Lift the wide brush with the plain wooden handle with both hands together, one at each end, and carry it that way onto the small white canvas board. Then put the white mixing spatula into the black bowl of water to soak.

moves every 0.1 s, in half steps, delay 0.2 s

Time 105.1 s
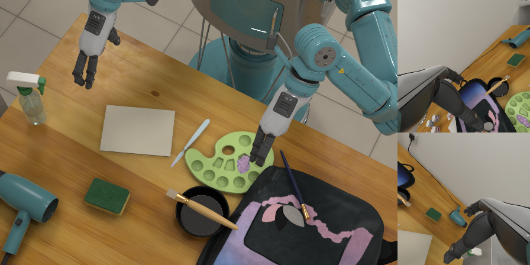C566 R458800425500600500452500412096t515488623i521606624m504606625e432797489 L545798385500600500548500588096t515512623i521394624m504394625e610798401

hold
Lm500502500
Li498500500m500519499
Li496500500m500544485
Li495500500m501556462
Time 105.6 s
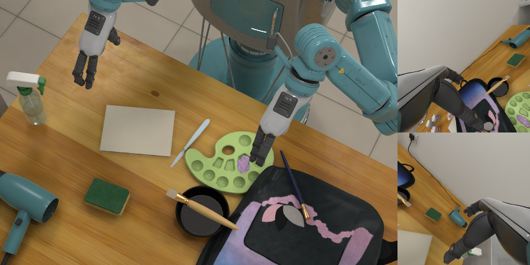C566 R458800425500600500452500412096t515488623i521606624m504606625e432797489 L545798385500600500548500588096t515512623i520394624m504405625e610798401

Lm502543456
Li498500500m502519467
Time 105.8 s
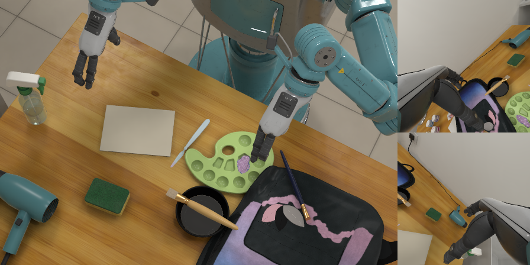C566 R458800425500600500452500412096t515488623i521606624m504606625e432797489 L545798385500600500548500588081t515512623i518394624m504437611e610798401

Lm501505486
Lm500501493
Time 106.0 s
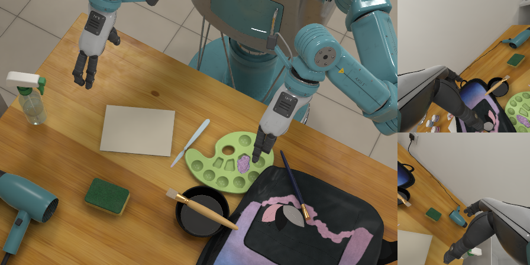C566 R458800425500600500452500412096t515488623i521606624m504606625e432797489 L545798385500600500548500588071t515512623i516396624m506456582e610798401

Lm500500495
Rm500498500
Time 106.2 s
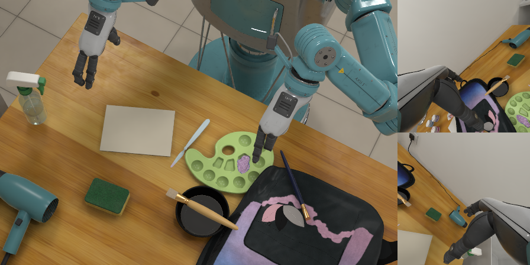C566 R458800425500600500452500412096t515488623i521606624m504606625e432797489 L545798385500600500548500588071t515512623i516395624m506457578e610798401

Ri498500500m500481499
Ri496500500m500456485
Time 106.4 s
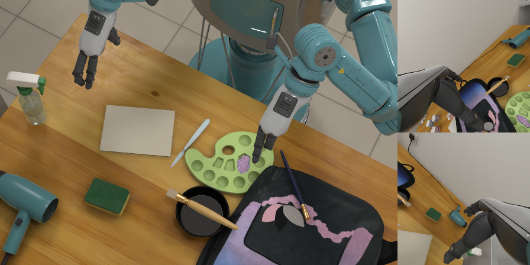C566 R458800425500600500452500412096t515488623i521606624m504606625e432797489 L545798385500600500548500588072t515512623i516395624m506456574e610798401

Ri495500500m501444462
Rm502457456
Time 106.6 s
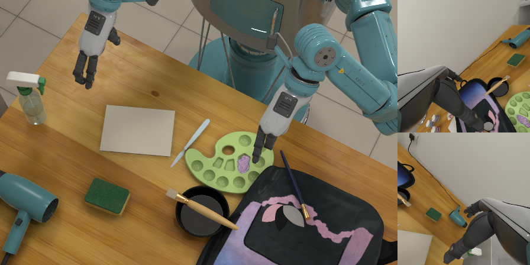C566 R458800425500600500452500412093t515488623i519606624m504585623e432797489 L545798385500600500548500588072t515512623i516395624m506456574e610798401

Ri498500500m502481467
Rm501496486
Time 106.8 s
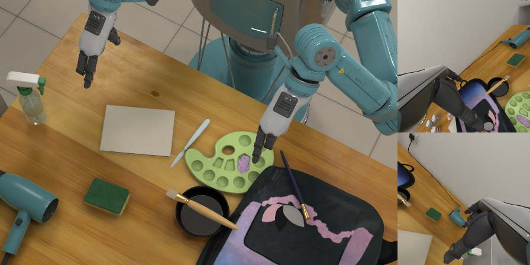C566 R458800425500600500452500412072t515488623i516604624m505545586e432797489 L545798385500600500548500588072t515512623i516395624m506456574e610798401

Rm501499493
Ri499499500m500500495
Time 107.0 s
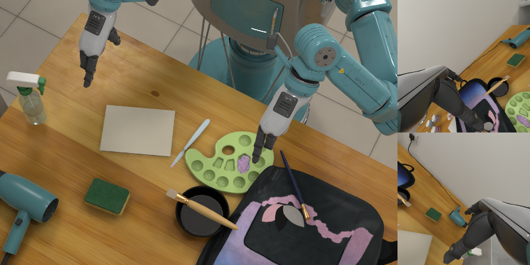C566 R458800425500600500452500412072t515488623i516605624m506544579e432797489 L545798385500600500548500588072t515512623i516395624m506456574e610798401

R511510487t500506501i499494501e501498498 L497510492502500501500t500494501i499506501
R526524466t500511501i500489501e507488490 L494524479503500504500t500489501i499511501e518502504
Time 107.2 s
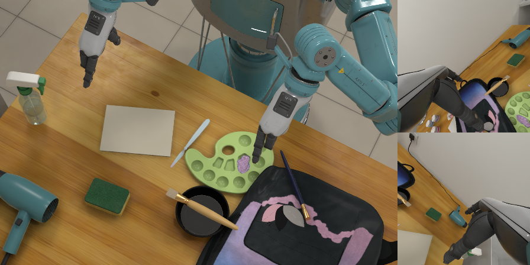C566 R458800425500600500452500412072t515488623i516605624m506544576e432797489 L545798385500600500548500588072t515512623i516395624m506456574e610798401

R541540444498500499500t500512501i500486499e514480485 L491538469505500504500t500488501i500511501e535500506
R550550433t500511499i500487493e520480477 L492546462504500506500t500487500i500512500e534504508
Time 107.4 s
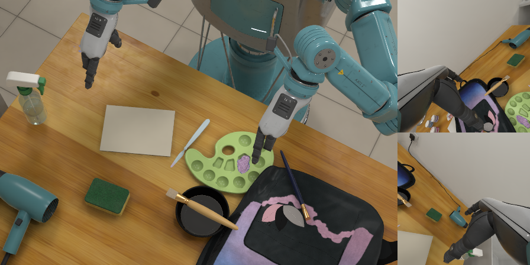C566 R461802422500600500452500412063t515493624i515599625m506544574e432796488 L544800383499600501548499588063t515507624i515401625m506456574e612799402

R554558431t500511494i500487486e531496464 L488554461505500507500t500487500i500513500e522520504
R555562429496500498500t500513486i501488484 L486558460505500507500t500487500i500513500
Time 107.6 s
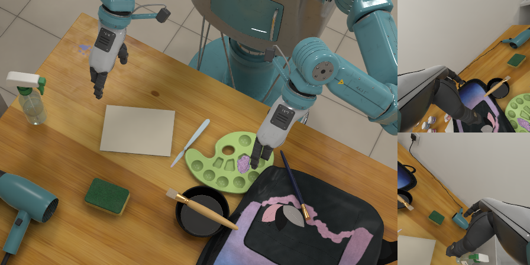C566 R466807415500600500452500412051t515501624i515588623m506544574e435793485 L543805379497600503548499588052t515499624i515408625m506456574e615799402

R555564429t500511484i501490489 L486560460506498510500t500486500i500513500
R553566432496500500500t501509487i501497495 L487562463506500510500t500488500i500512500
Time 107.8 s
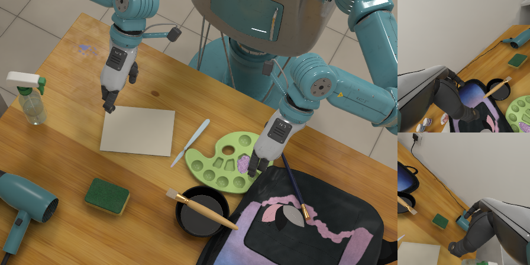C566 R473815406501600499452499412034t516512616i516578610m506544574e439795480 L541813374494600506548498588037t515489624i515418625m506456574e616802403

R553570437496500500500t500505494i500497499 L486566464506500510500t500490500i500512500
R550574438496500500500t500503498i500498500 L486570464505500509500t500492500i500505500
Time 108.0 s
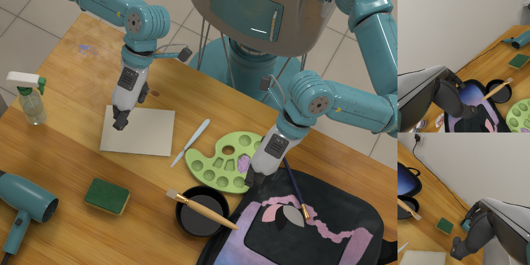C566 R479822399501600498452499412028t516516608i516576607m506544574e444798475 L539819370491599508548497588025t515482624i515426625m506456574e617806403

R549578441496500500500t500502499i500499500 L486574469507500508500t500493500i500505500
R549582446496500498500t501506499i501495499m500500499e549534473 L485578471507498508500t500498500i500504500
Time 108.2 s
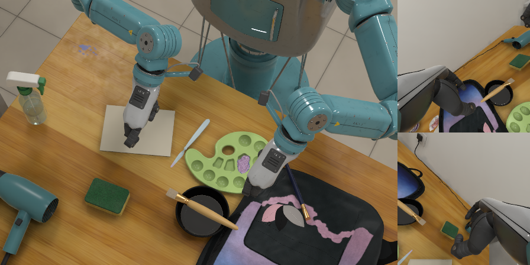C566 R483828394501600497452498412026t516518607i516574607m506544574e449801471 L538825367488599510548497588020t515478624i515430625m506456574e618810404

R547586450496500498500t500502500i500499500m500500501e546534478 L485582472506498510500i500501500
R543588454494500499500t500503499i500496499m500500499 L485586475507500512500t500491498i501510498m500500499
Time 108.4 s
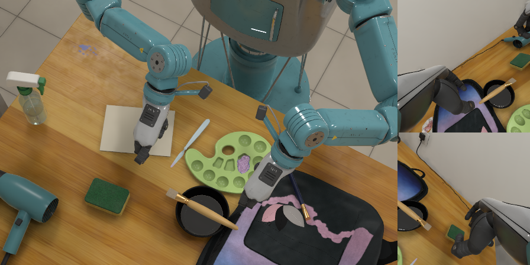C566 R488836388501600497452497412024t516520606i517573607m506544574e455805468 L536833364486598513548495588016t515475624i515431625m506456574e618814404

R538594463t500508498i501492497m500500497 L486590480508500511500t500498500i500501500m500500501
R535592470496500498500t500499500i500501500m500499500 L486590484508500511500t501491498i501509498m500500499
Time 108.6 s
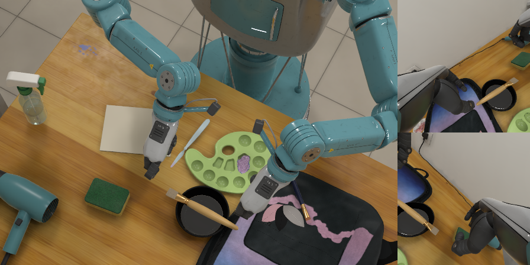C566 R492846383501600495452496412021t516521606i517572607m506544574e460809466 L535842362482597516548495588014t515474624i516433625m506456574e618818405

R528584478496500498500m500500501e530526493 L487580491505500509500t501484495i502516495m500500497
R520570487i499506502e521514494 L489566495504500506500t500502501i499497501m500500501
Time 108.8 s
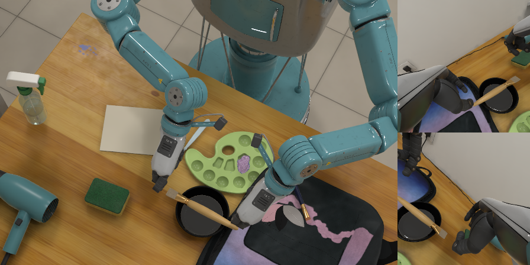C566 R496855380502600494452496412015t516526605i518567605m506544572e464813464 L533852360478596519548494587009t515471624i516436625m506456574e617823407

R510542494m500500501 L493544496t499507502m500500502
R505520498 Lm500500502
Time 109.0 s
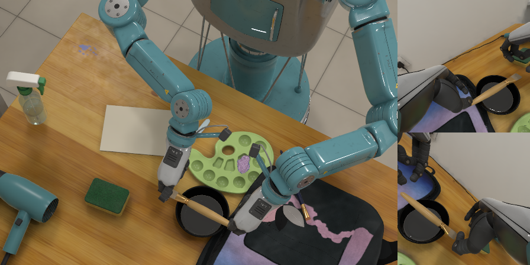C566 R498863378502600493452495412022t516521606i517572607m506544574e467815464 L532859359476595520548494587000t516462621i517446622m506456572e617826408

hold
hold
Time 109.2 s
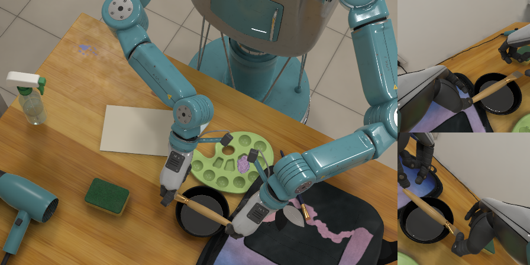C566 R499865378502600493452495412023t516521606i517573607m506543574e468816464 L531861359476595520548494587011t515471624i515435625m506456574e617827408

R500502500 L500504500
R498520499498500499500 L499520502500498500500
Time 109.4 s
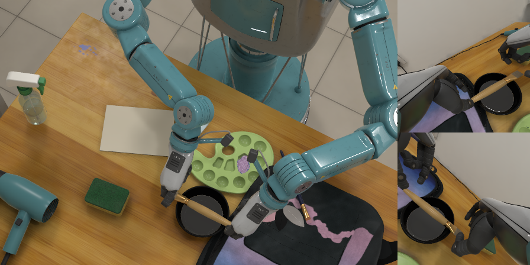C566 R499865378502600493452495412023t516521606i517573607m506543574e468816464 L531861359476595520548494587012t515473624i515434626m506456574e617827408

R497540496 L499538502
R497548496 L499544502
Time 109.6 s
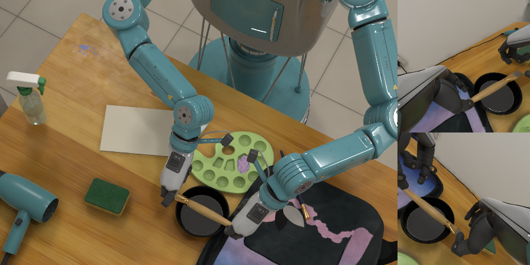C566 R499867378502600492452494412023t516521606i517573607m506543574e468817464 L531863359476595520548494588013t515473624i515434626m506456574e617828408

R499540497 L502538501
R500524500 L502522501
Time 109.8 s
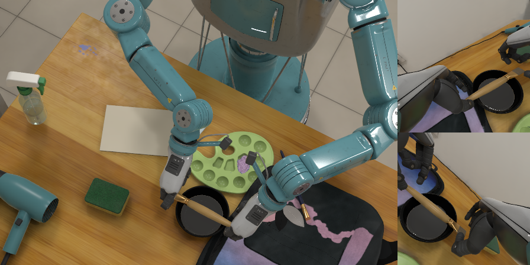C566 R499872377503600492452494413023t516521606i517573607m506543574e469820464 L531868359475595520548494588013t515473624i515434626m506456574e617830409

hold
hold
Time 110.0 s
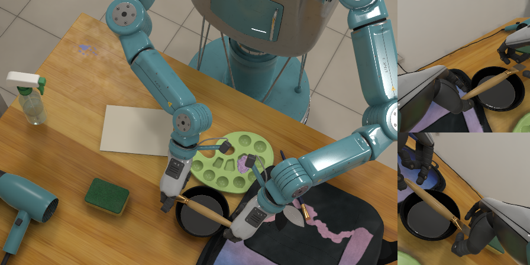C566 R499875377502600492452494412023t516521606i517573607m506543574e469821464 L531870360475595520548494588013t515473624i515434626m506456574e617831410

hold
R500502500t501505500i501495500 L500502500t500494500i500506500
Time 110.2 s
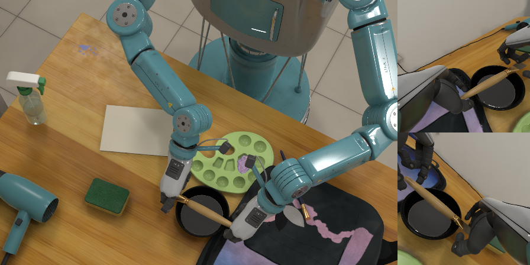C566 R499875377502600492452494412023t516521606i517573607m506543574e469821465 L531870360475595520548494588013t515473624i515434626m506456574e617831410

L500504500
R500502500 Li501507500
Ri500495500 Lt500495500i501507500
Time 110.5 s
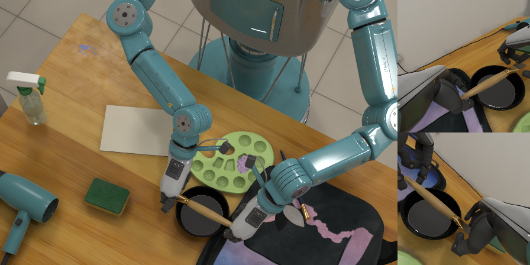C566 R499875377502600492452494413018t517524606i517569607m506543574e470821465 L531871360475595520548494588007t515469624i515437626m506456574e617831410

Rt500501500 Lt500496500i501506500
Rt500502500i500495500 Lt500495500i501507500
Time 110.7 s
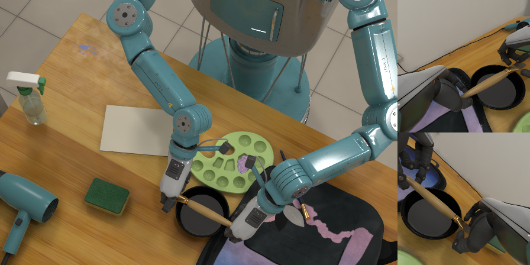C566 R499875377502600492452494413015t517525606i517568607m506543574e470821465 L531871360475595520548494588003t515467624i516441626m506456574e617831410

Rt500503500i500495500 Lt501497499i501505498
Rt500504500 Lt501495498i501507497m500500497
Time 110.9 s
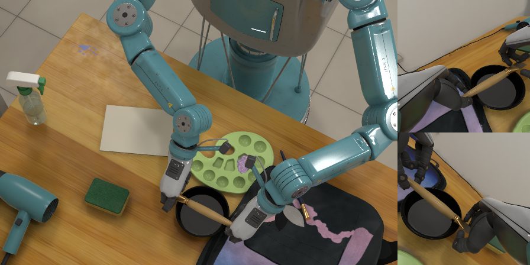C566 R499875377502600492452494413012t517527606i518564608m506543574e470821465 L531871360475595520548494588002t515466625i516442627m506456574e617831410

Rt500504500i500495500 Li501506497
Rt500502500i500498500 Lt500491498i501507498m500500497
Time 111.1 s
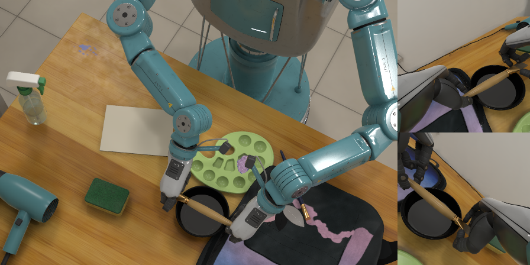C566 R499875377502600492452494413010t517528606i518562608m506543574e470821465 L531871360475595520548494588001t515466625i516444626m506456573e617831410

Rt500500499i500498499m500500499 Lm500500497
Rt500501499m500500497
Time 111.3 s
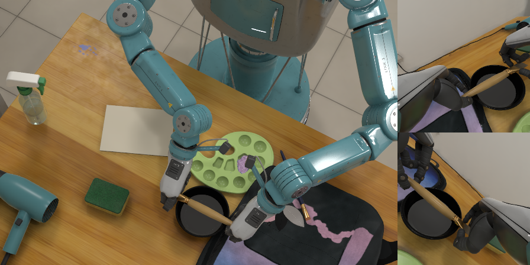C566 R499875377502600492452494413008t517529607i518561608m506543574e470821465 L531871360475595520548494588000t515465624i516444626m506456571e617831410

Rt501503499i501496498 Lt501493498i501508498m500500497
Rm500500497
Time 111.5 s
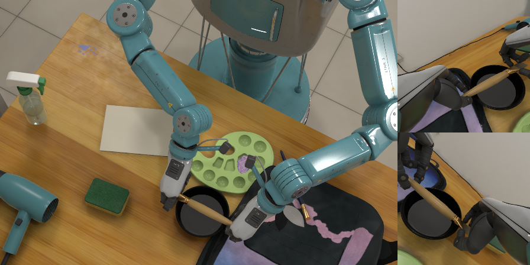C566 R499875377502600492452494413008t517529606i518561608m506543572e470821465 L531871360475595520548494588000t515465625i516443626m506456569e617831410

R500498500m500500497 L500498500
R500484500t500502499m500500497 L500484500499500502500
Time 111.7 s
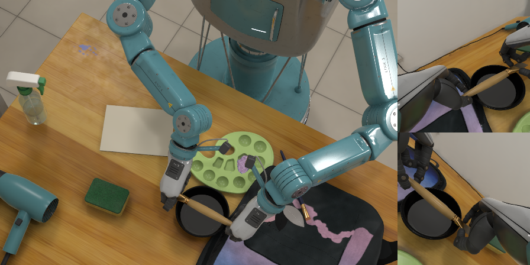C566 R499875377502600492452494413007t518530606i518561608m506543571e470821465 L531871360475595520548494588000t515465625i516444626m506456568e617831410

R499470502m500500497 L499470502m500500499
R494462508 L494462508
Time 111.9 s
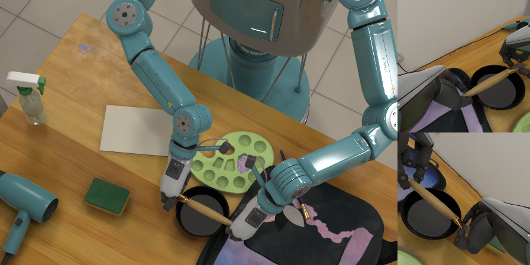C566 R499873377502600492452494413006t518531606i518561608m506543569e469821465 L531869360475595520548494588000t515465625i516444626m506456568e617831410

R490466515 L490466515
R492478512e480484504 L490478511
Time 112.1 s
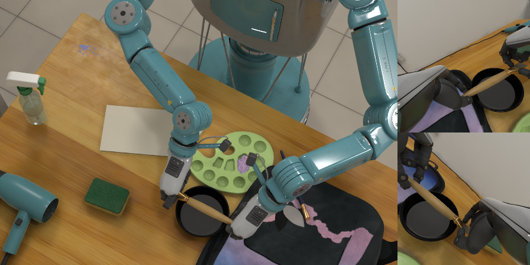C566 R498869378502600492452494413006t518531606i518561608m506543567e467819465 L531865361475595520548495588000t515465625i516444626m506456567e617830409

hold
L500500500
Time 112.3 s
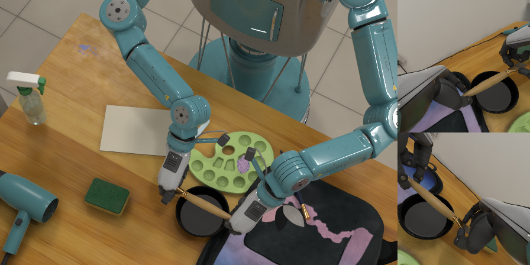C566 R497867380502600492452494413006t518531606i518561608m506543567e465818465 L530863362475595520548495588000t515465625i516444626m506456567e617829409

hold
R498498504 L498500504
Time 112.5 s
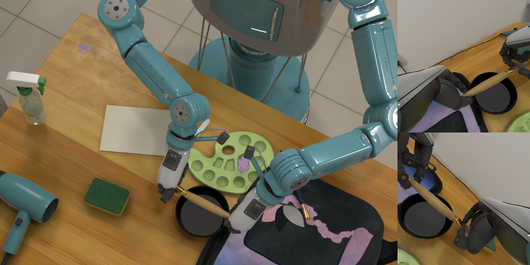C566 R497867379502600492452494413006t518531606i518561608m506543567e465817465 L530863362475595520548494588000t515465625i516444626m506456567e617829409

R487494518 L486494520
R472488540 L472490540500502500500
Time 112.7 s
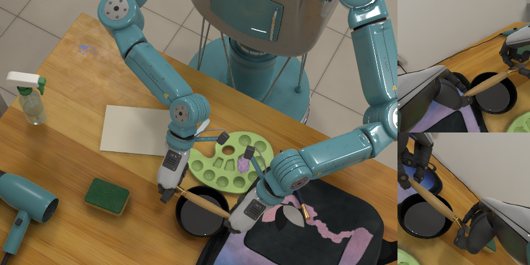C566 R497867380502600492452494413006t518531606i518561608m506543567e465817465 L530863362475595520548494588000t515465625i516444626m506456567e617829409

R455490560 L456490563
R446494574502498501500 L447496576
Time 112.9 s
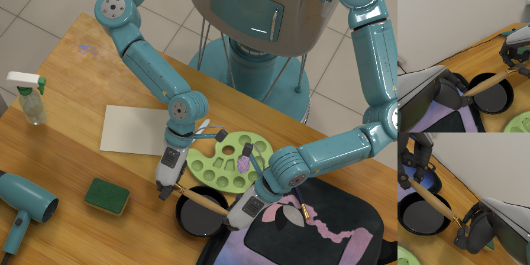C566 R494866383502600492452494413006t518531606i518561608m506543567e460817468 L527862366475595520548494588000t515465625i516444626m506456567e616829409

R441500580e418500558 L442500583
R441502585e423496562 L439500584
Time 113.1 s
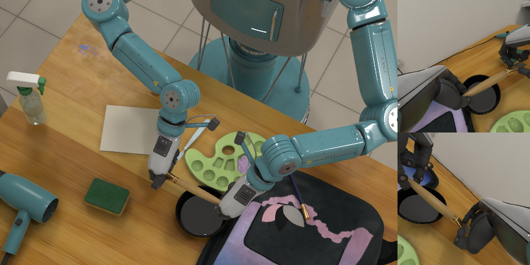C566 R489865391502600492452494412006t518531606i518561608m506543567e451818473 L522861374475595520548495587000t515465625i516444626m506456567e614831409

R441502585 L439502584
R441504585 L441504585
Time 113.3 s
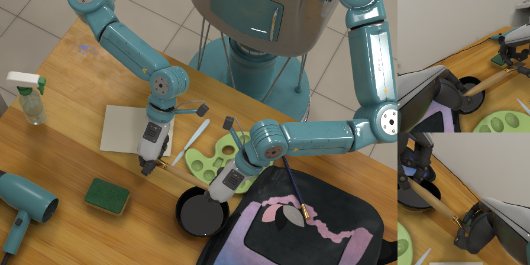C566 R481865402502600492453494412006t518531606i518561608m506543567e443818479 L514862384475595520548495587000t515465625i516444626m506456567e609833409

R440512582504500502500 L442514583
R443522581 L443522581503500499500
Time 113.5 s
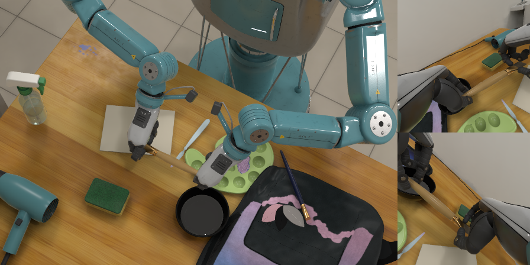C566 R476866408502600492453494412006t518531606i518561608m506543567e435818487 L509862391475595520548495587000t515465625i516444626m506456567e604835409

R443536579e454504580 L443534579e444524515
R445544576 L446542574
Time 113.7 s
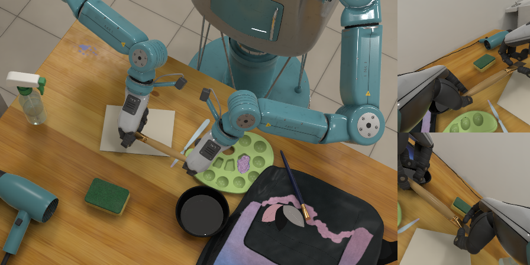C566 R470868417501600493453494412006t518531606i518561608m506543567e430819495 L503864400475595520548494587000t515465625i516444626m506456567e598838411

R453550568 L452550566
R461552557 L461554557
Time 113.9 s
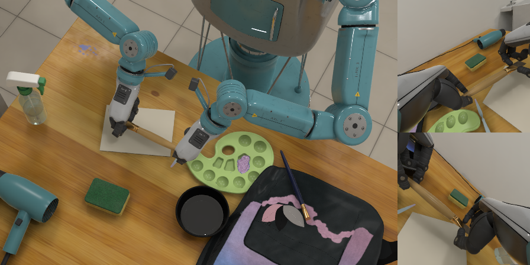C566 R463873427501600493453494412006t518531606i518561608m506543567e425820504 L496870409475595521548493587000t516465625i516444626m506456567e592840412

R472552540 L473554542
R481550526 L482550527
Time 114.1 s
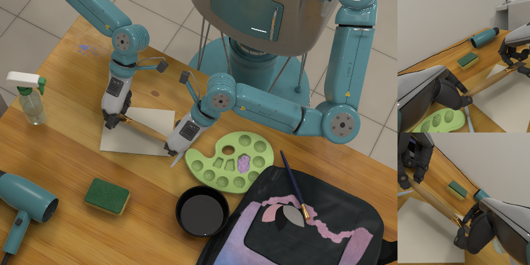C566 R459879432501600493453494412006t518531606i518561608m506543567e423821512 L492875415475595521548493587000t516465625i516444626m506456567e588844415

R489542513 L491540513
R496530505 L497528505
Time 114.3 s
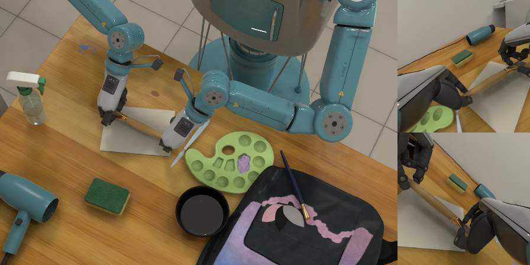C566 R457883434501600493453495412006t518531606i518561608m506543567e423823515 L491879417475595521548493587000t516465625i516444626m506456567e586847418

R500516500 L500516500
hold
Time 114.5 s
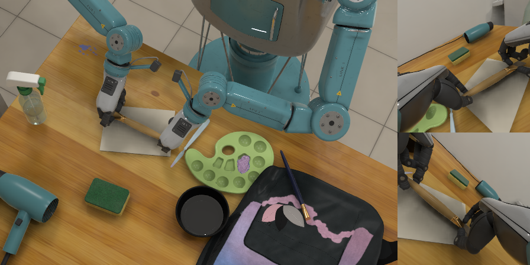C566 R457886435501600493453495412006t518531606i518561608m506543567e423825516 L490883418475595521548493587000t516465625i516444626m506456567e586848419

hold
hold
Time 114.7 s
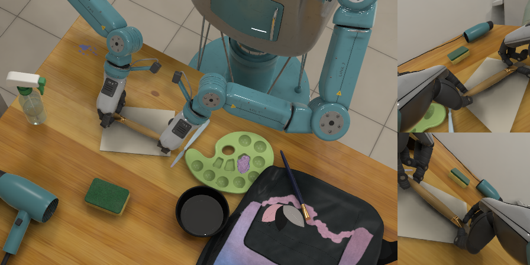C566 R457887435501600493453495412006t518531606i518561608m506543567e423825516 L490883417475595521548494587000t516465625i516444626m506456567e586848419

R500498500i500498500 L500502500t500496499i501504499
Rt501500500i500499500 Lt500499500i500499500
Rt500499500i500501500 Lt500501500
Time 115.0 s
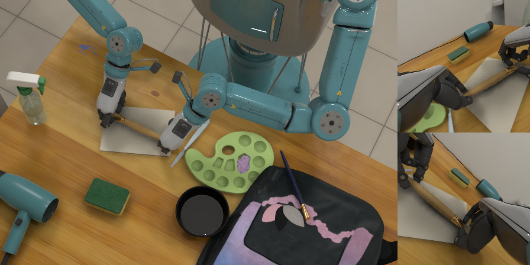C566 R457887435501600493453495412006t518531606i518561608m506543567e423825516 L490883417475595521548494587000t516466625i516444626m506456567e586848419

Rt500498500i500502499 Lt500502500i499498500
Rt500497501i500503500 Lt500502500i499497500
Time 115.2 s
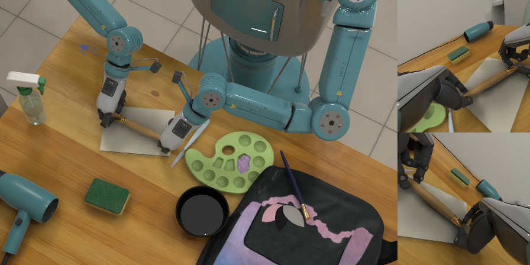C566 R457887435501600493453495412007t518531606i518561608m506543567e423825516 L490883417475595521548494587001t515467625i516444626m506456567e586848419

Rt500496500i500503500 Lt500502500i499496500
Rt499495500i499507500m500500503 Lt500508499i499488499m500500502
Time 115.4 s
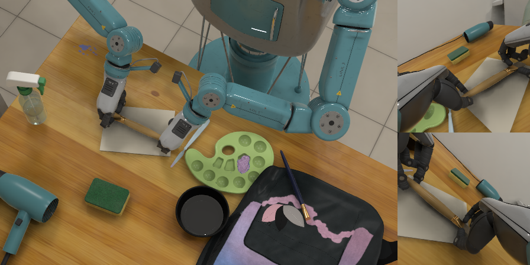C566 R457887435501600493453495412009t518529606i518563608m506543567e423825516 L490883417475595521548494587003t515468625i516443626m506456567e586848419

Rm500500505 Li499485499m500500505
R503482499m500500505e496486494 L505488498t500505500i499485499m500500505
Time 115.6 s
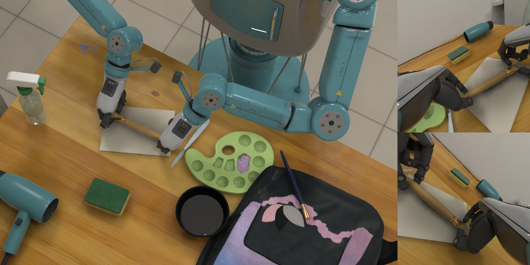C566 R457887435501600493453495412013t518526606i518565608m506543568e423825516 L490883418475595521548493587006t515470625i516441625m506456567e586848419

R509454500m500500504 L513468497t500501500i499489499m500500505e508484484
R517440502501492503500 L522456495t500499500i500499500m500500502
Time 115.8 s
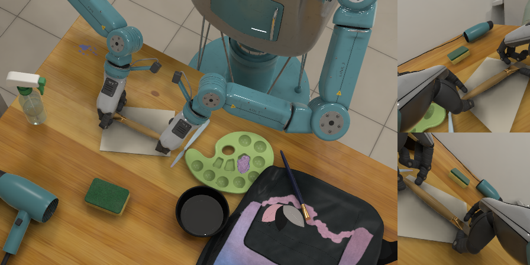C566 R457885435501600493453495412017t517524606i517569608m506543572e423824516 L490882417475595521548493587016t515475624i515431625m506456571e586848419

R524446505501476503500 L529458494i500504501m500500502
R531458504501464503500 L539462493i500506501
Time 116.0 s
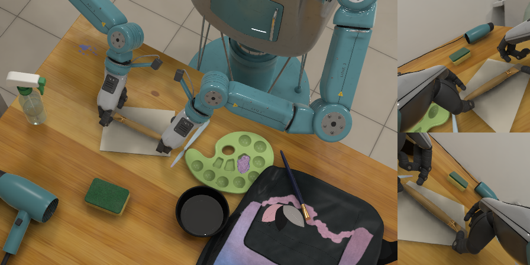C566 R460878435500600494457494410017t517524606i517570608m506543573e422821515 L493877417475595521548494587017t515474624i515427624m506456573e588846417

R538464505503462504500 L547464490
R545470504503462504500 L557466488
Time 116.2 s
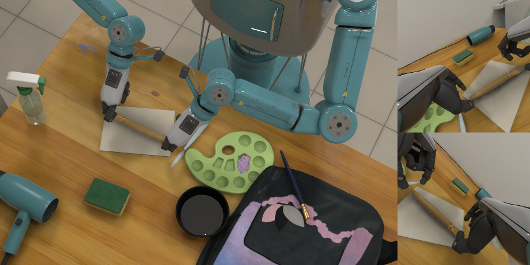C566 R463873436500600494470494405017t517524606i517570608m506543574e421818516 L498873416475595521548494587015t515474624i515431625m507457574e591845415

R551476505501462503500 L563468489i500501500
R555480505502460501500 L569470487
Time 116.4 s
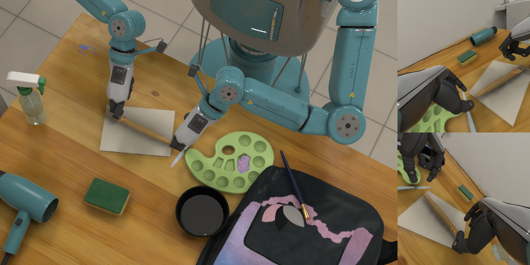C566 R468870436499600495483495402017t517524606i517570608m506543574e421816515 L504869415475595521548494587015t515474624i515432625m507457574e596843414

R558484504502462501500e502484479 L574472485e573474491
R561490503501462503500 L577474484e579470494
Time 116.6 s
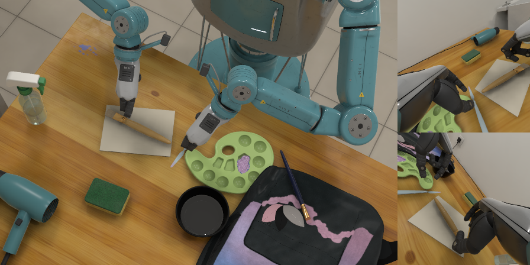C566 R472869437499600495494495400017t517524606i517570608m506543574e421815514 L509867414475595521548494587015t515474624i515432625m507457574e603842413

R564496502501462503500 L579474485e582468500
R564500502503462504500 L580476486e586468506
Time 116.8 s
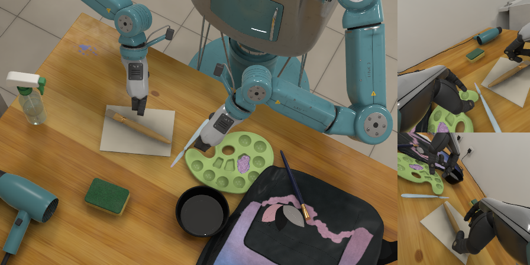C566 R478868437499600495508495400017t517524606i517570608m506543574e421814511 L518864412475595520548494587014t515474624i515432625m507456574e612838412

R563502499503462504500 L581478484e590462511
R563506495501462503500 L582480482
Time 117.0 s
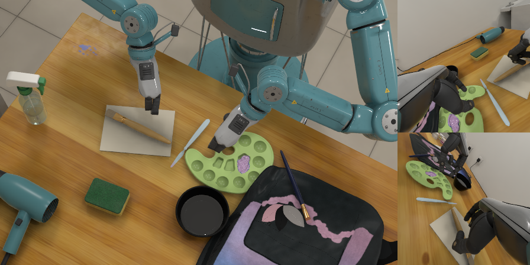C566 R485868437498600496522496402017t517524606i517570608m506543574e422813508 L526861411475595521548494587014t515474624i515432625m507456574e621835413

R562512492501462503500 L581482484
R560514491501462503500 L579484485
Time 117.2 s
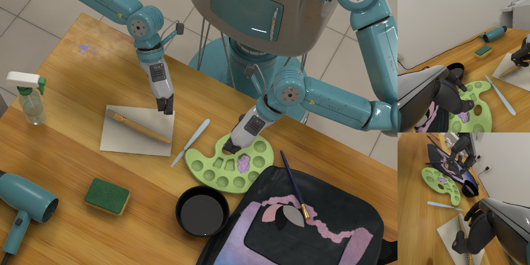C566 R492868437498600496535497406017t517524606i517570608m506543574e424813503 L535859409475595521548494587014t515474624i515432625m507456574e630831415

R556518490501462503500 L576486486
R552522485501462503500 L570486485
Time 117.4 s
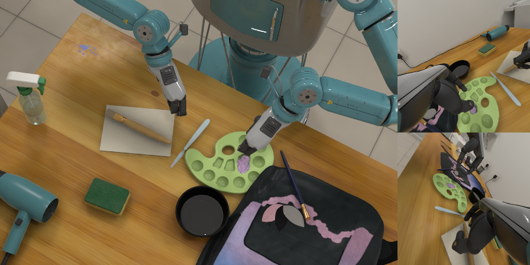C566 R498870436497600496548498412017t517524606i517570608m506543574e427814498 L543857408475595521548494587014t515474624i515432625m507456574e640825418

R547524481501462503500 L567490486
R543524476501462503500 L559492489
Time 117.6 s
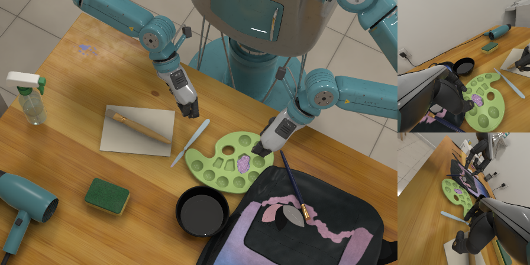C566 R505873434496600496562499422017t517524606i517570608m506543574e429814494 L553856406475595521548494587014t515474624i515432625m507456574e648819422

R536528476501464503500 L552494490
R528528474502470501500e530494461 L540496491
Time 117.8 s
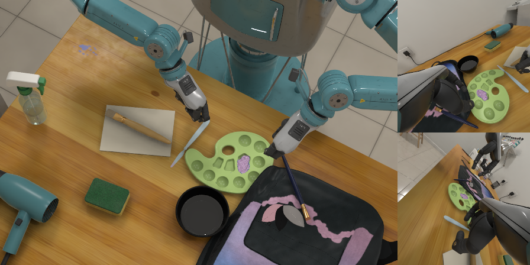C566 R508875432496600496570500429017t517524606i517570608m506543574e433814489 L557855405475595521548494587014t515474624i515432625m507456574e654812427

R520526472502478501500 L530498493
R511518478500488500500 L520498496
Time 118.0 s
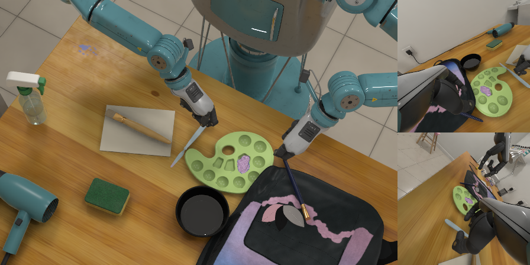C566 R512878430495600496578501438017t517524606i517570608m506543574e436814485 L562855404475595521548494587014t515474624i515432625m507456574e658806430

R504508491
hold
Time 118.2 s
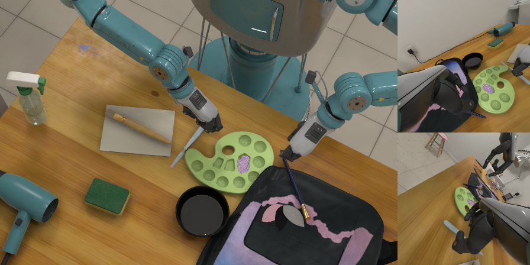C566 R513880427496600496581501442017t517524606i517570608m506543574e438814483 L564854403475595521548493587014t515474624i515432625m507456574e660803432

hold
R500504500t500501500i500499500
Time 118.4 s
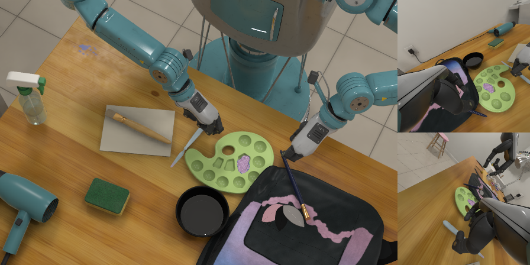C566 R513880427496600496581501442017t517524606i517570608m506543574e438814482 L564854404475595521548493587014t515474624i515432625m507456574e660803433

R499522502t500502499i500498499
R499540502499498502500t500508497i501492497m500500499
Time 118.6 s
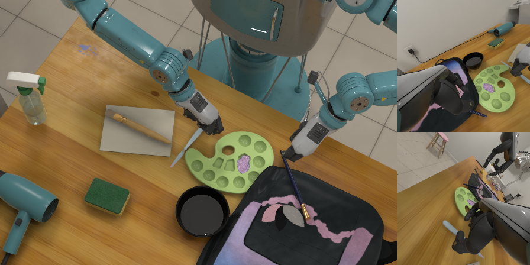C566 R513880427496600496581501442017t517524606i517569608m506543574e438814482 L564854404475595521548493587014t515474624i515432625m507456574e660803433

R499544502t500502500i500498500m500500501
R500538500500500500500t501508498i501493498m500500498
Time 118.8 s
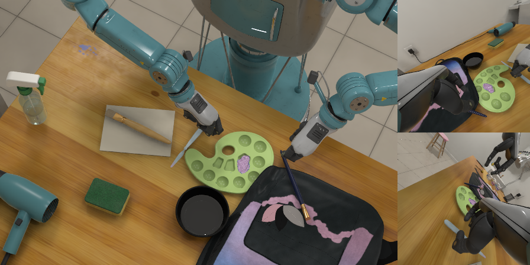C566 R513884427495600496582501442014t517527605i517567607m506543573e439816483 L564854404475595521548493587014t515474624i515432625m507456574e660803432

R500522500t500498502i499502502m500501501
R500508500t500498501
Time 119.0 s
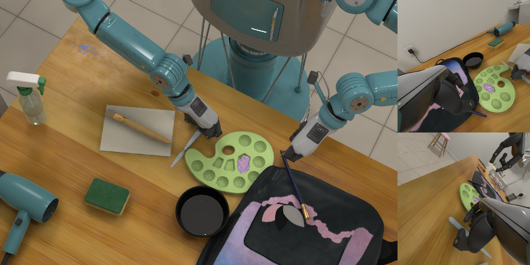C566 R513888427495600496582501442010t517529605i518565607m506543573e440819483 L564854404475595521548493587014t515474624i515432625m507456574e660803432

hold
Rm500500501
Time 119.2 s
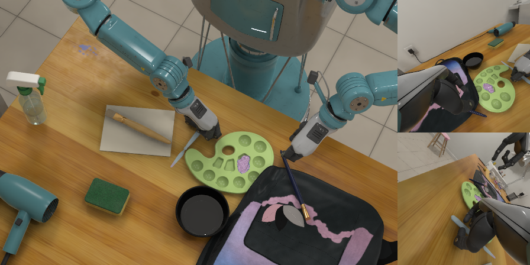C566 R513889427495600496582501442010t517529606i518564607m506544573e440820483 L564854404475595521548493587014t515474624i515432625m507456574e660803432

Ri499503501
hold
Rt500502500i500499501
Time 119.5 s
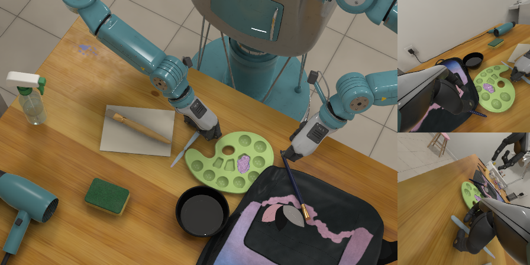C566 R513889427496600495582501442012t517527606i517566607m506544574e440820483 L564854404475595521548493587014t515474624i515432625m507456574e660803432

Rt500505500i500496501
hold
R499504502i500495500
Ri501495500
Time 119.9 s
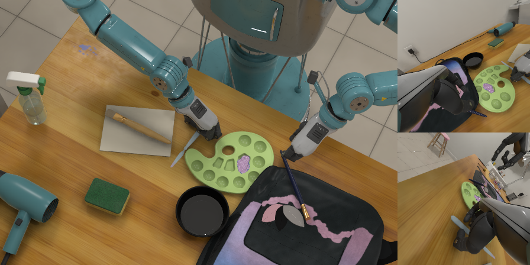C566 R513889427496600495582501442009t517530606i518564608m506544574e440820483 L564854404475595521548493587014t515474624i515432625m507456574e660803432

Rt500502500
Ri500496500
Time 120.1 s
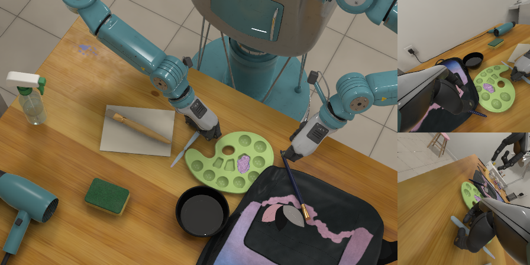C566 R513889427496600495582501442005t517532606i518561607m506544574e440820483 L564854404475595521548493587014t515474624i515432625m507456574e660803432

Rt500503500i500496501
Rt500503500i500496501
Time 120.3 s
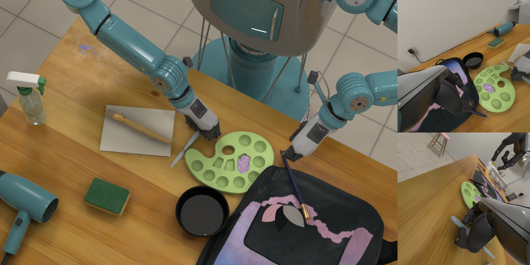C566 R513889427496600495582501442003t517533606i519559607m506544574e440820483 L564854404475595521548493587014t515474624i515432625m507456574e660803432

Rt501499500i500499500
Rt501501498i501498498m500500498
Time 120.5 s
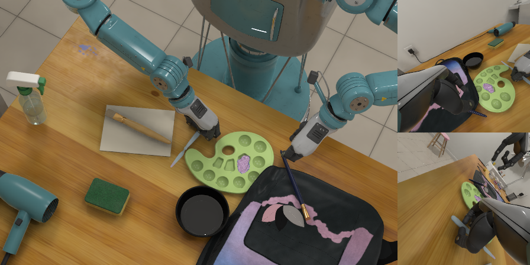C566 R514889427496600495582501442002t517534607i518558608m506544574e440820483 L564854404475595521548493587014t515474624i515432625m507456574e660803432

Rt501502498m500500497
Rt500504499i500497499m500500497
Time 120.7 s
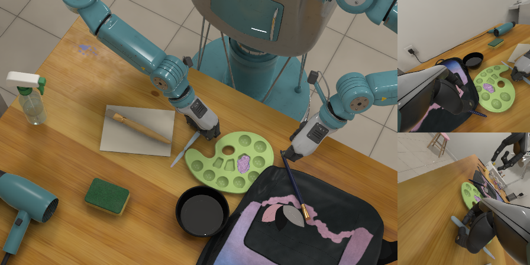C566 R514889427496600495582501442002t517534607i518557608m506544574e440820483 L564854404475595521548493587014t515474624i515432625m507456574e660803432

Rt500503499m500500497
Rm500500497
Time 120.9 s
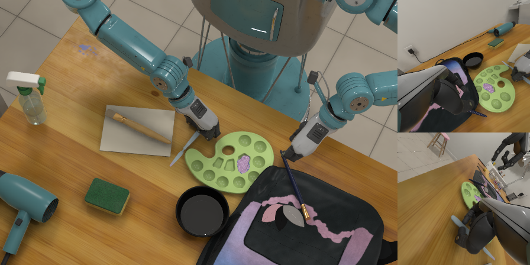C566 R513889427496600495582501442002t518534606i519557607m506544572e440820483 L564854404475595521548493587014t515474624i515432625m507456574e660803432

Rm500500497
Rm500500497
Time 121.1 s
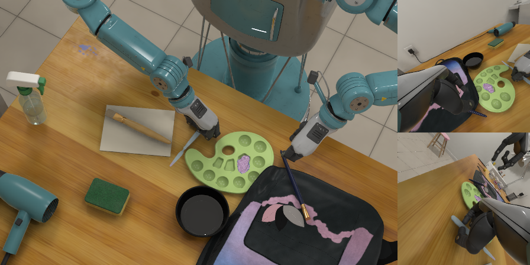C566 R513889427496600495582501442002t518534606i518557607m506544570e440820483 L564854404475595521548493587014t515474624i515432625m507456574e660803432

hold
Rm500500497
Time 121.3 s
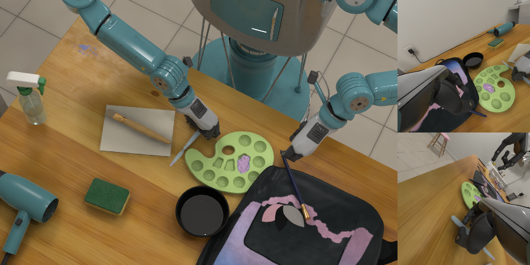C566 R513889427496600495582501442002t518534606i518557607m506544568e440820483 L564854404475595521548493587014t515474624i515432625m507456574e660803432

hold
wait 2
R498482499
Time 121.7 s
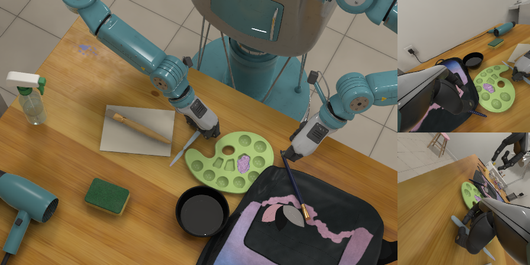C566 R513889427496600495582501442002t518534606i518557607m507544565e440820483 L564854404475595521548493587014t515474624i515432625m507456574e660803432

R499458497
R509432487501508498500e500460487
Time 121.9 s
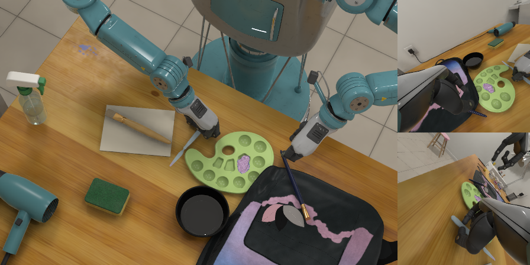C566 R513888427495600496582501442001t518534606i518557608m507544565e439819483 L564854404475595521548493587014t515474624i515432625m507456574e660803432

R519422471504518497500t500504498i501496498m500501499
R528430447510526494500
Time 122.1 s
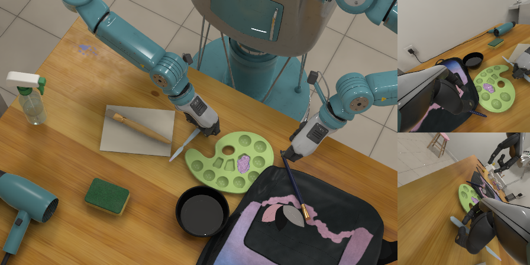C566 R514879425496600496579501439001t518534606i518557608m507544565e439815482 L564854404475595521548493587014t515474624i515432625m507456574e660803432

R534448430512530488500
R535464419513532486500
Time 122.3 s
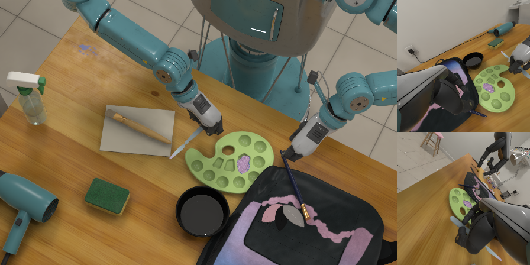C566 R518872419499600501573502431002t518534606i519557608m506545564e442811478 L564854404475595521548493587014t515474624i515432625m507456574e660803432

R533472418514534485500
R531474415513532482500
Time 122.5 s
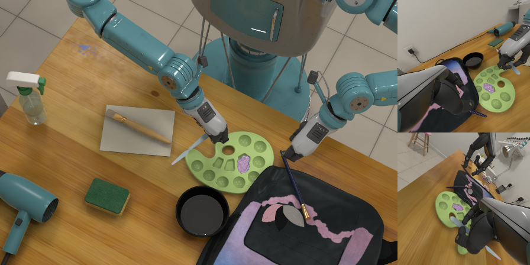C566 R521869413503600505566502425002t518534606i519557608m506545564e447811474 L564854404475595521548493587014t515474624i515432625m507456574e660803432

R527476413510532480500
R523476411510532480500
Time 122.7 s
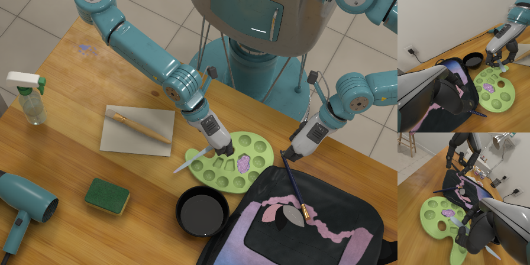C566 R525866402512599510555502417002t518534606i519557608m506545564e454811469 L564854404475595521548493587014t515474624i515432625m507456574e660803432

R521478412508532479500
R516480417507530481500
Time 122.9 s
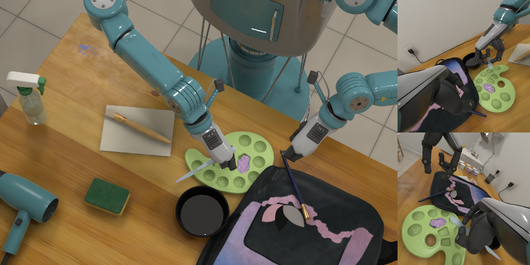C566 R528863393520597513545502411002t518534606i519557608m506545564e460812466 L564854404475595521548493587014t515474624i515432625m507456574e660803432

R513486424504526482500
R509494436503522484500
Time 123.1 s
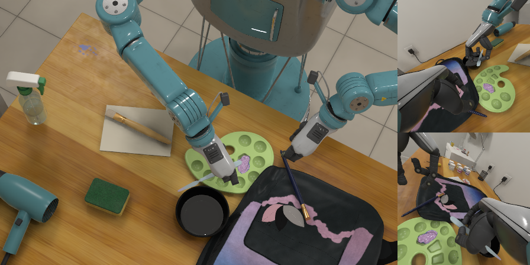C566 R530861385528595513536502407002t518534606i519557608m506545564e468812463 L564854404475595521548493587014t515474624i515432625m507456574e660803432

R504502451502518487500
R502504474
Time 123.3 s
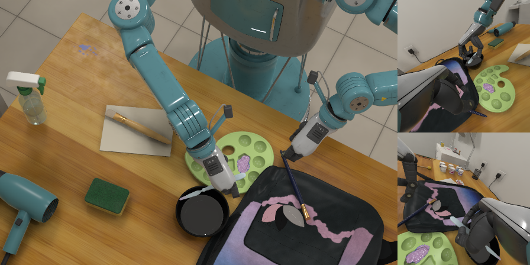C566 R531861378535593513529502404002t518534606i519557608m506545564e475813461 L564854404475595521548493587014t515474624i515432625m507456574e660803432

R500502491
R499500497t500503499
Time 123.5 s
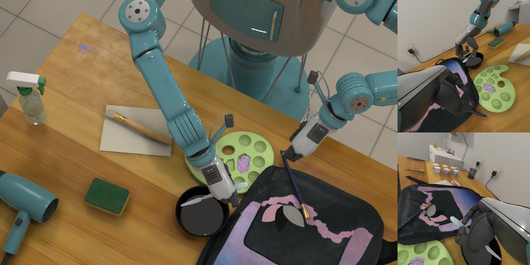C566 R532861376537592512526502404002t518534606i519557608m506545564e478813460 L564854404475595521548493587014t515474624i515432625m507456574e660803432

hold
hold
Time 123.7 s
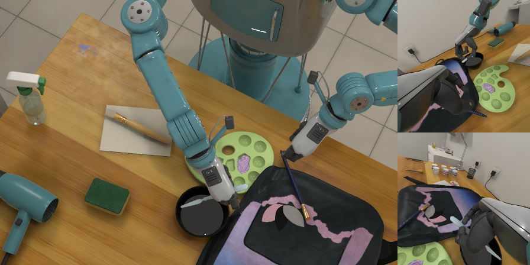C566 R531861376537592511526501404002t518534606i519557608m506545564e479813460 L564854404475595521548493587014t515474624i515432625m507456574e660803432

R504514491501510494500
R508528479501522489500
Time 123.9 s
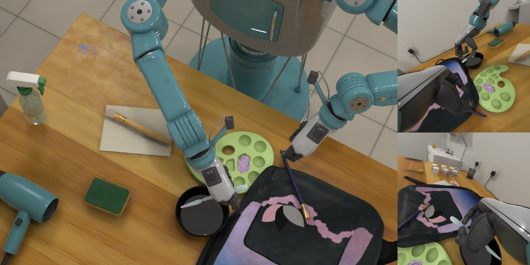C566 R532861376536592511526501404002t518534606i519557608m506545564e479813460 L564854404475595521548493587014t515474624i515432625m507456574e660803432

R507532472501530485500
R504526469502532483500
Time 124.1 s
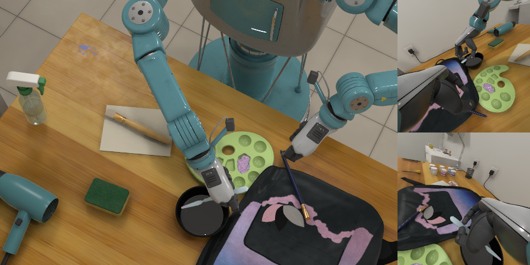C566 R532864374541591509519501402002t518534606i519557608m506545564e481815460 L564854404475595521548493587014t515474624i515432625m507456574e660803432

R499528470501532485500
R495532473500528487500
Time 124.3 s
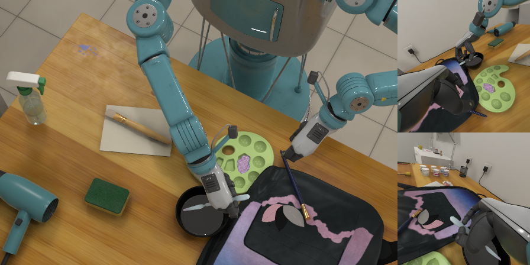C566 R533866371547588504508501400002t518534606i519557608m506545564e483817460 L564854404475595521548493587014t515474624i515432625m507456574e660803432

R495532482500516491500
R499528493499506497500
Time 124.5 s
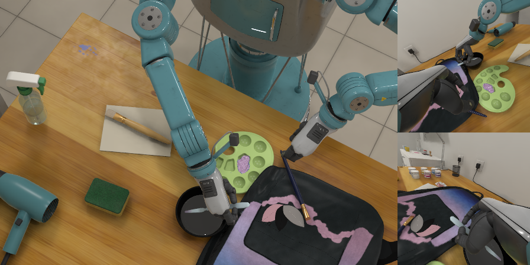C566 R533870367553585499496501400002t518534606i519557608m506545564e486819461 L564854404475595521548493587014t515474624i515432625m507456574e660803432

R501516498
hold
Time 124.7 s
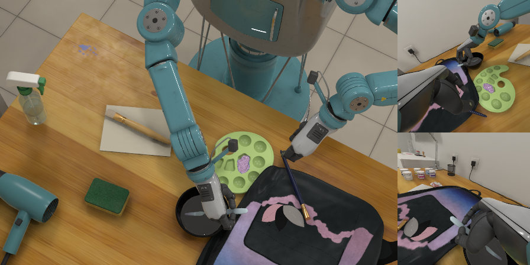C566 R533872367553585498495501400002t518534606i519557608m506545564e489820461 L564854404475595521548493587014t515474624i515432625m507456574e660803432

hold
hold
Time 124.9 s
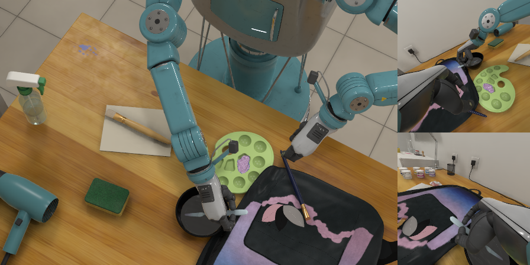C566 R533873367553585498495501400002t518534606i519557608m506545564e489821461 L564854404475595521548493587014t515474624i515432625m507456574e660803432

Rt500502500i500498499
Rt501500500i500499500
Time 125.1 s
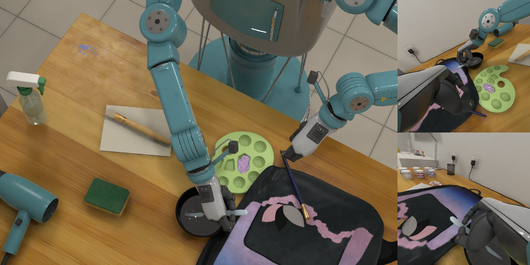C566 R533873367553585498495501400002t518534606i519557608m506545564e489821461 L564854404475595521548493587014t515474624i515432625m507456574e660803432

Rt500499500i500501500
Rt500498500i500502500
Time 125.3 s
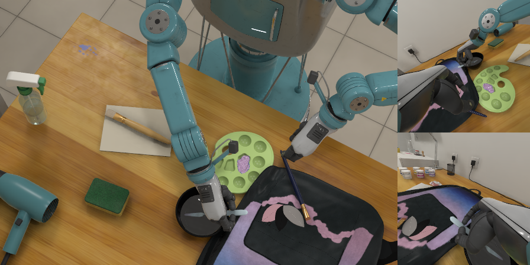C566 R533873367553585498495501400002t518534607i519557608m507545564e489821461 L564854404475595521548493587014t515474624i515432625m507456574e660803432

Rt500497500i500503500
Rt499494500i499507500m500499503
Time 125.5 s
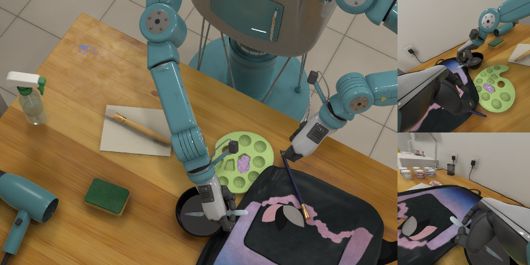C566 R533873367553585498495501400004t518533606i519558608m506545564e489821461 L564854404475595521548493587014t515474624i515432625m507456574e660803432

Rt499490500i498512500m500499506
Rt499492500m500500506
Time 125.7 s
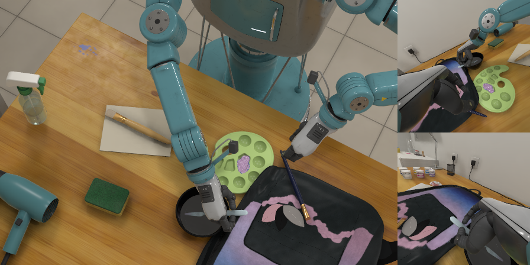C566 R533873367553585498495501400009t517529606i518562608m507544566e489821461 L564854404475595521548493587014t515474624i515432625m507456574e660803432

Rm500500506
Rt500499500m500500504
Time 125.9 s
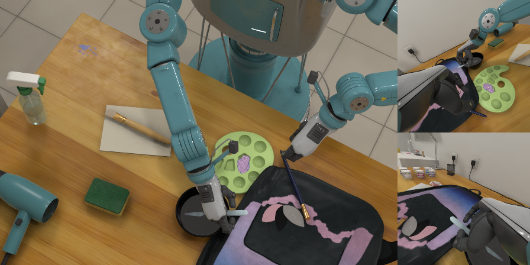C566 R533873367553585498495501400018t517523606i517569608m506544570e489821461 L564854404475595521548493587014t515474624i515432625m507456574e660803432

Rm500500503
hold
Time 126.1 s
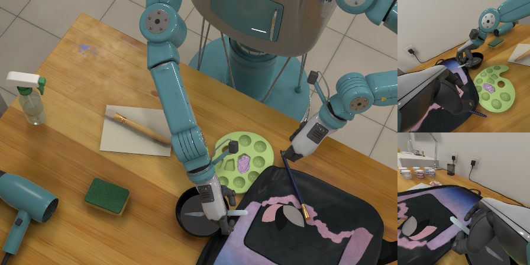C566 R533873367553585498495501400019t517523606i517570608m506544573e489821461 L564854404475595521548493587014t515474624i515432625m507456574e660803432

hold
Rm500500501
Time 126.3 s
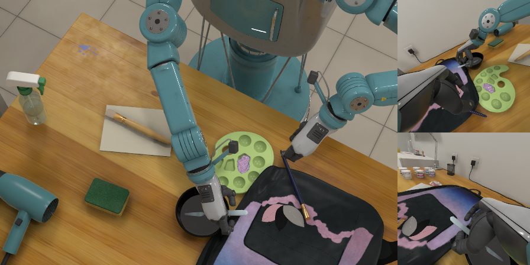C566 R533873367553585498495501400019t517523606i517570608m506544574e489821461 L564854404475595521548493587014t515474624i515432625m507456574e660803432

R500486500
R500460500e475476497
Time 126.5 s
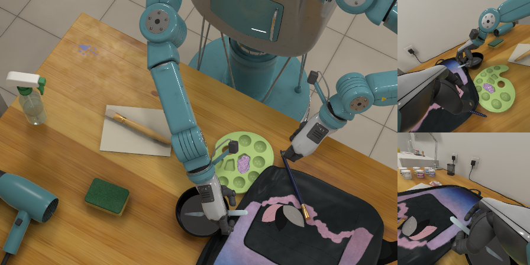C566 R533873367553585498495501400019t517523606i517570608m506544574e489821461 L564854404475595521548493587014t515474624i515432625m507456574e660803432

R500432500e463460493
R499408502e461448492
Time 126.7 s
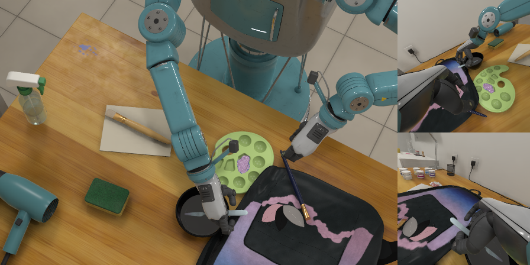C566 R533870367553585498495501400019t517523606i517570608m506544574e487819460 L564854404475595521548493587014t515474624i515432625m507456574e660803432

R499406502
R500416500
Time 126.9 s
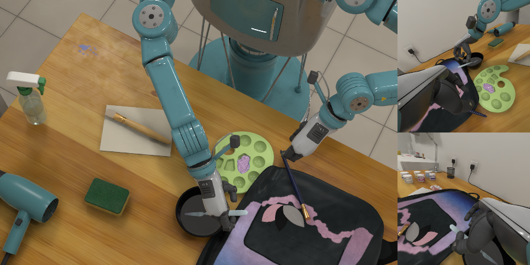C566 R533858367553585497494500400019t517523606i517570608m506544574e482814460 L564854404475595521548493587014t515474624i515432625m507456574e660803432

R502444501
R500474500
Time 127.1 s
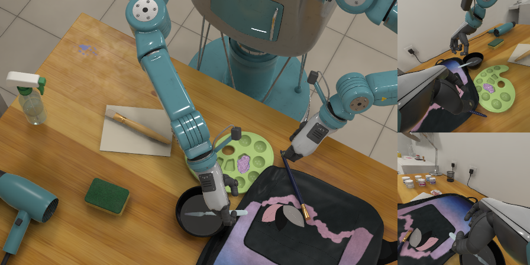C566 R533850367553585497494500400019t517523606i517570608m506544574e480809459 L564854404475595521548493587014t515474624i515432625m507456574e660803432

hold
hold
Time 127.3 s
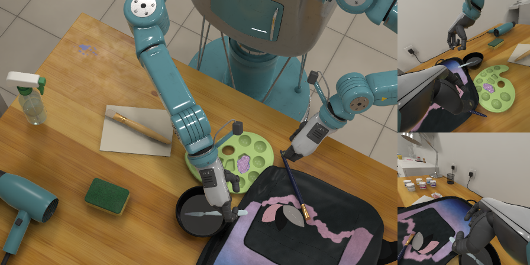C566 R533848367553585498495501400019t517523606i517570608m506544574e480807459 L564854404475595521548493587014t515474624i515432625m507456574e660803432

hold
hold
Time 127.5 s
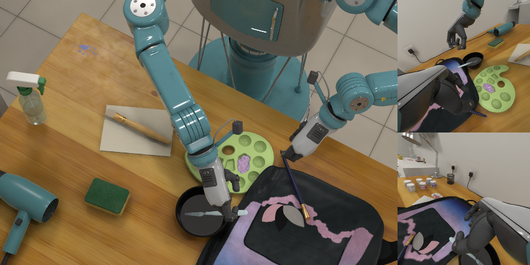C566 R533848367553585498495501400019t517523606i517570608m506544574e480807459 L564854404475595521548493587014t515474624i515432625m507456574e660803432

hold
hold
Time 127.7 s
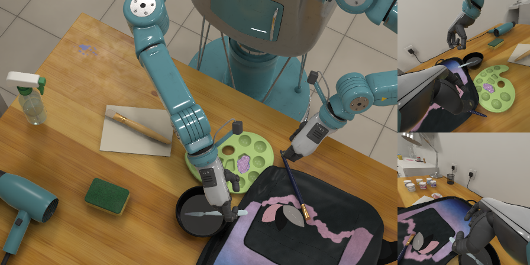C566 R533848367553585498495501400019t517523606i517570608m506544574e480807459 L564854404475595521548493587014t515474624i515432625m507456574e660803432

hold
hold
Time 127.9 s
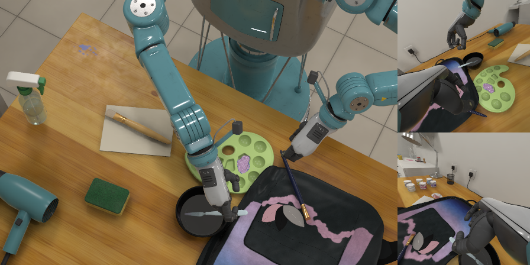C566 R533848367553585498495501400019t517523606i517570608m506544574e480807459 L564854404475595521548493587014t515474624i515432625m507456574e660803432

hold
hold
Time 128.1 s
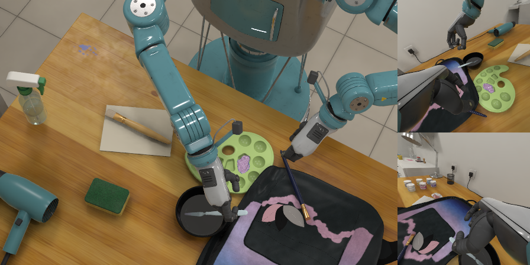C566 R533848367553585498495501400019t517523606i517570608m506544574e480807459 L564854404475595521548493587014t515474624i515432625m507456574e660803432

hold
hold
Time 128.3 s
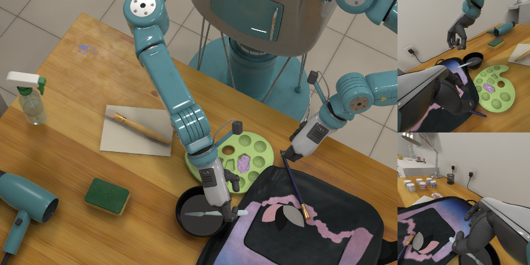C566 R533848367553585498495501400019t517523606i517570608m506544574e480807459 L564854404475595521548493587014t515474624i515432625m507456574e660803432

hold
hold
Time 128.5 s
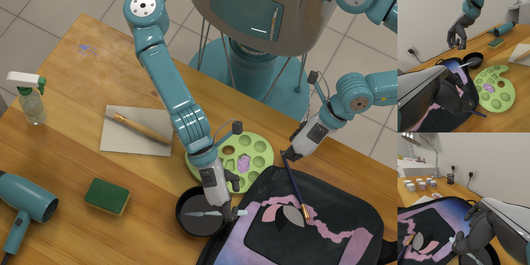C566 R533848367553585498495501400019t517523606i517570608m506544574e480807459 L564854404475595521548493587014t515474624i515432625m507456574e660803432

hold
hold
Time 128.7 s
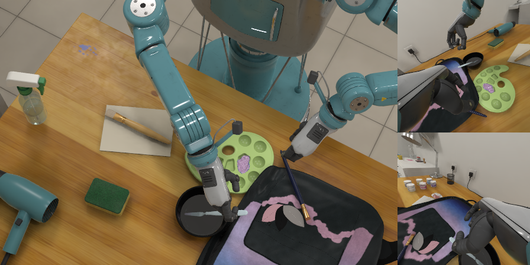C566 R533848367553585498495501400019t517523606i517570608m506544574e480807459 L564854404475595521548493587014t515474624i515432625m507456574e660803432

done
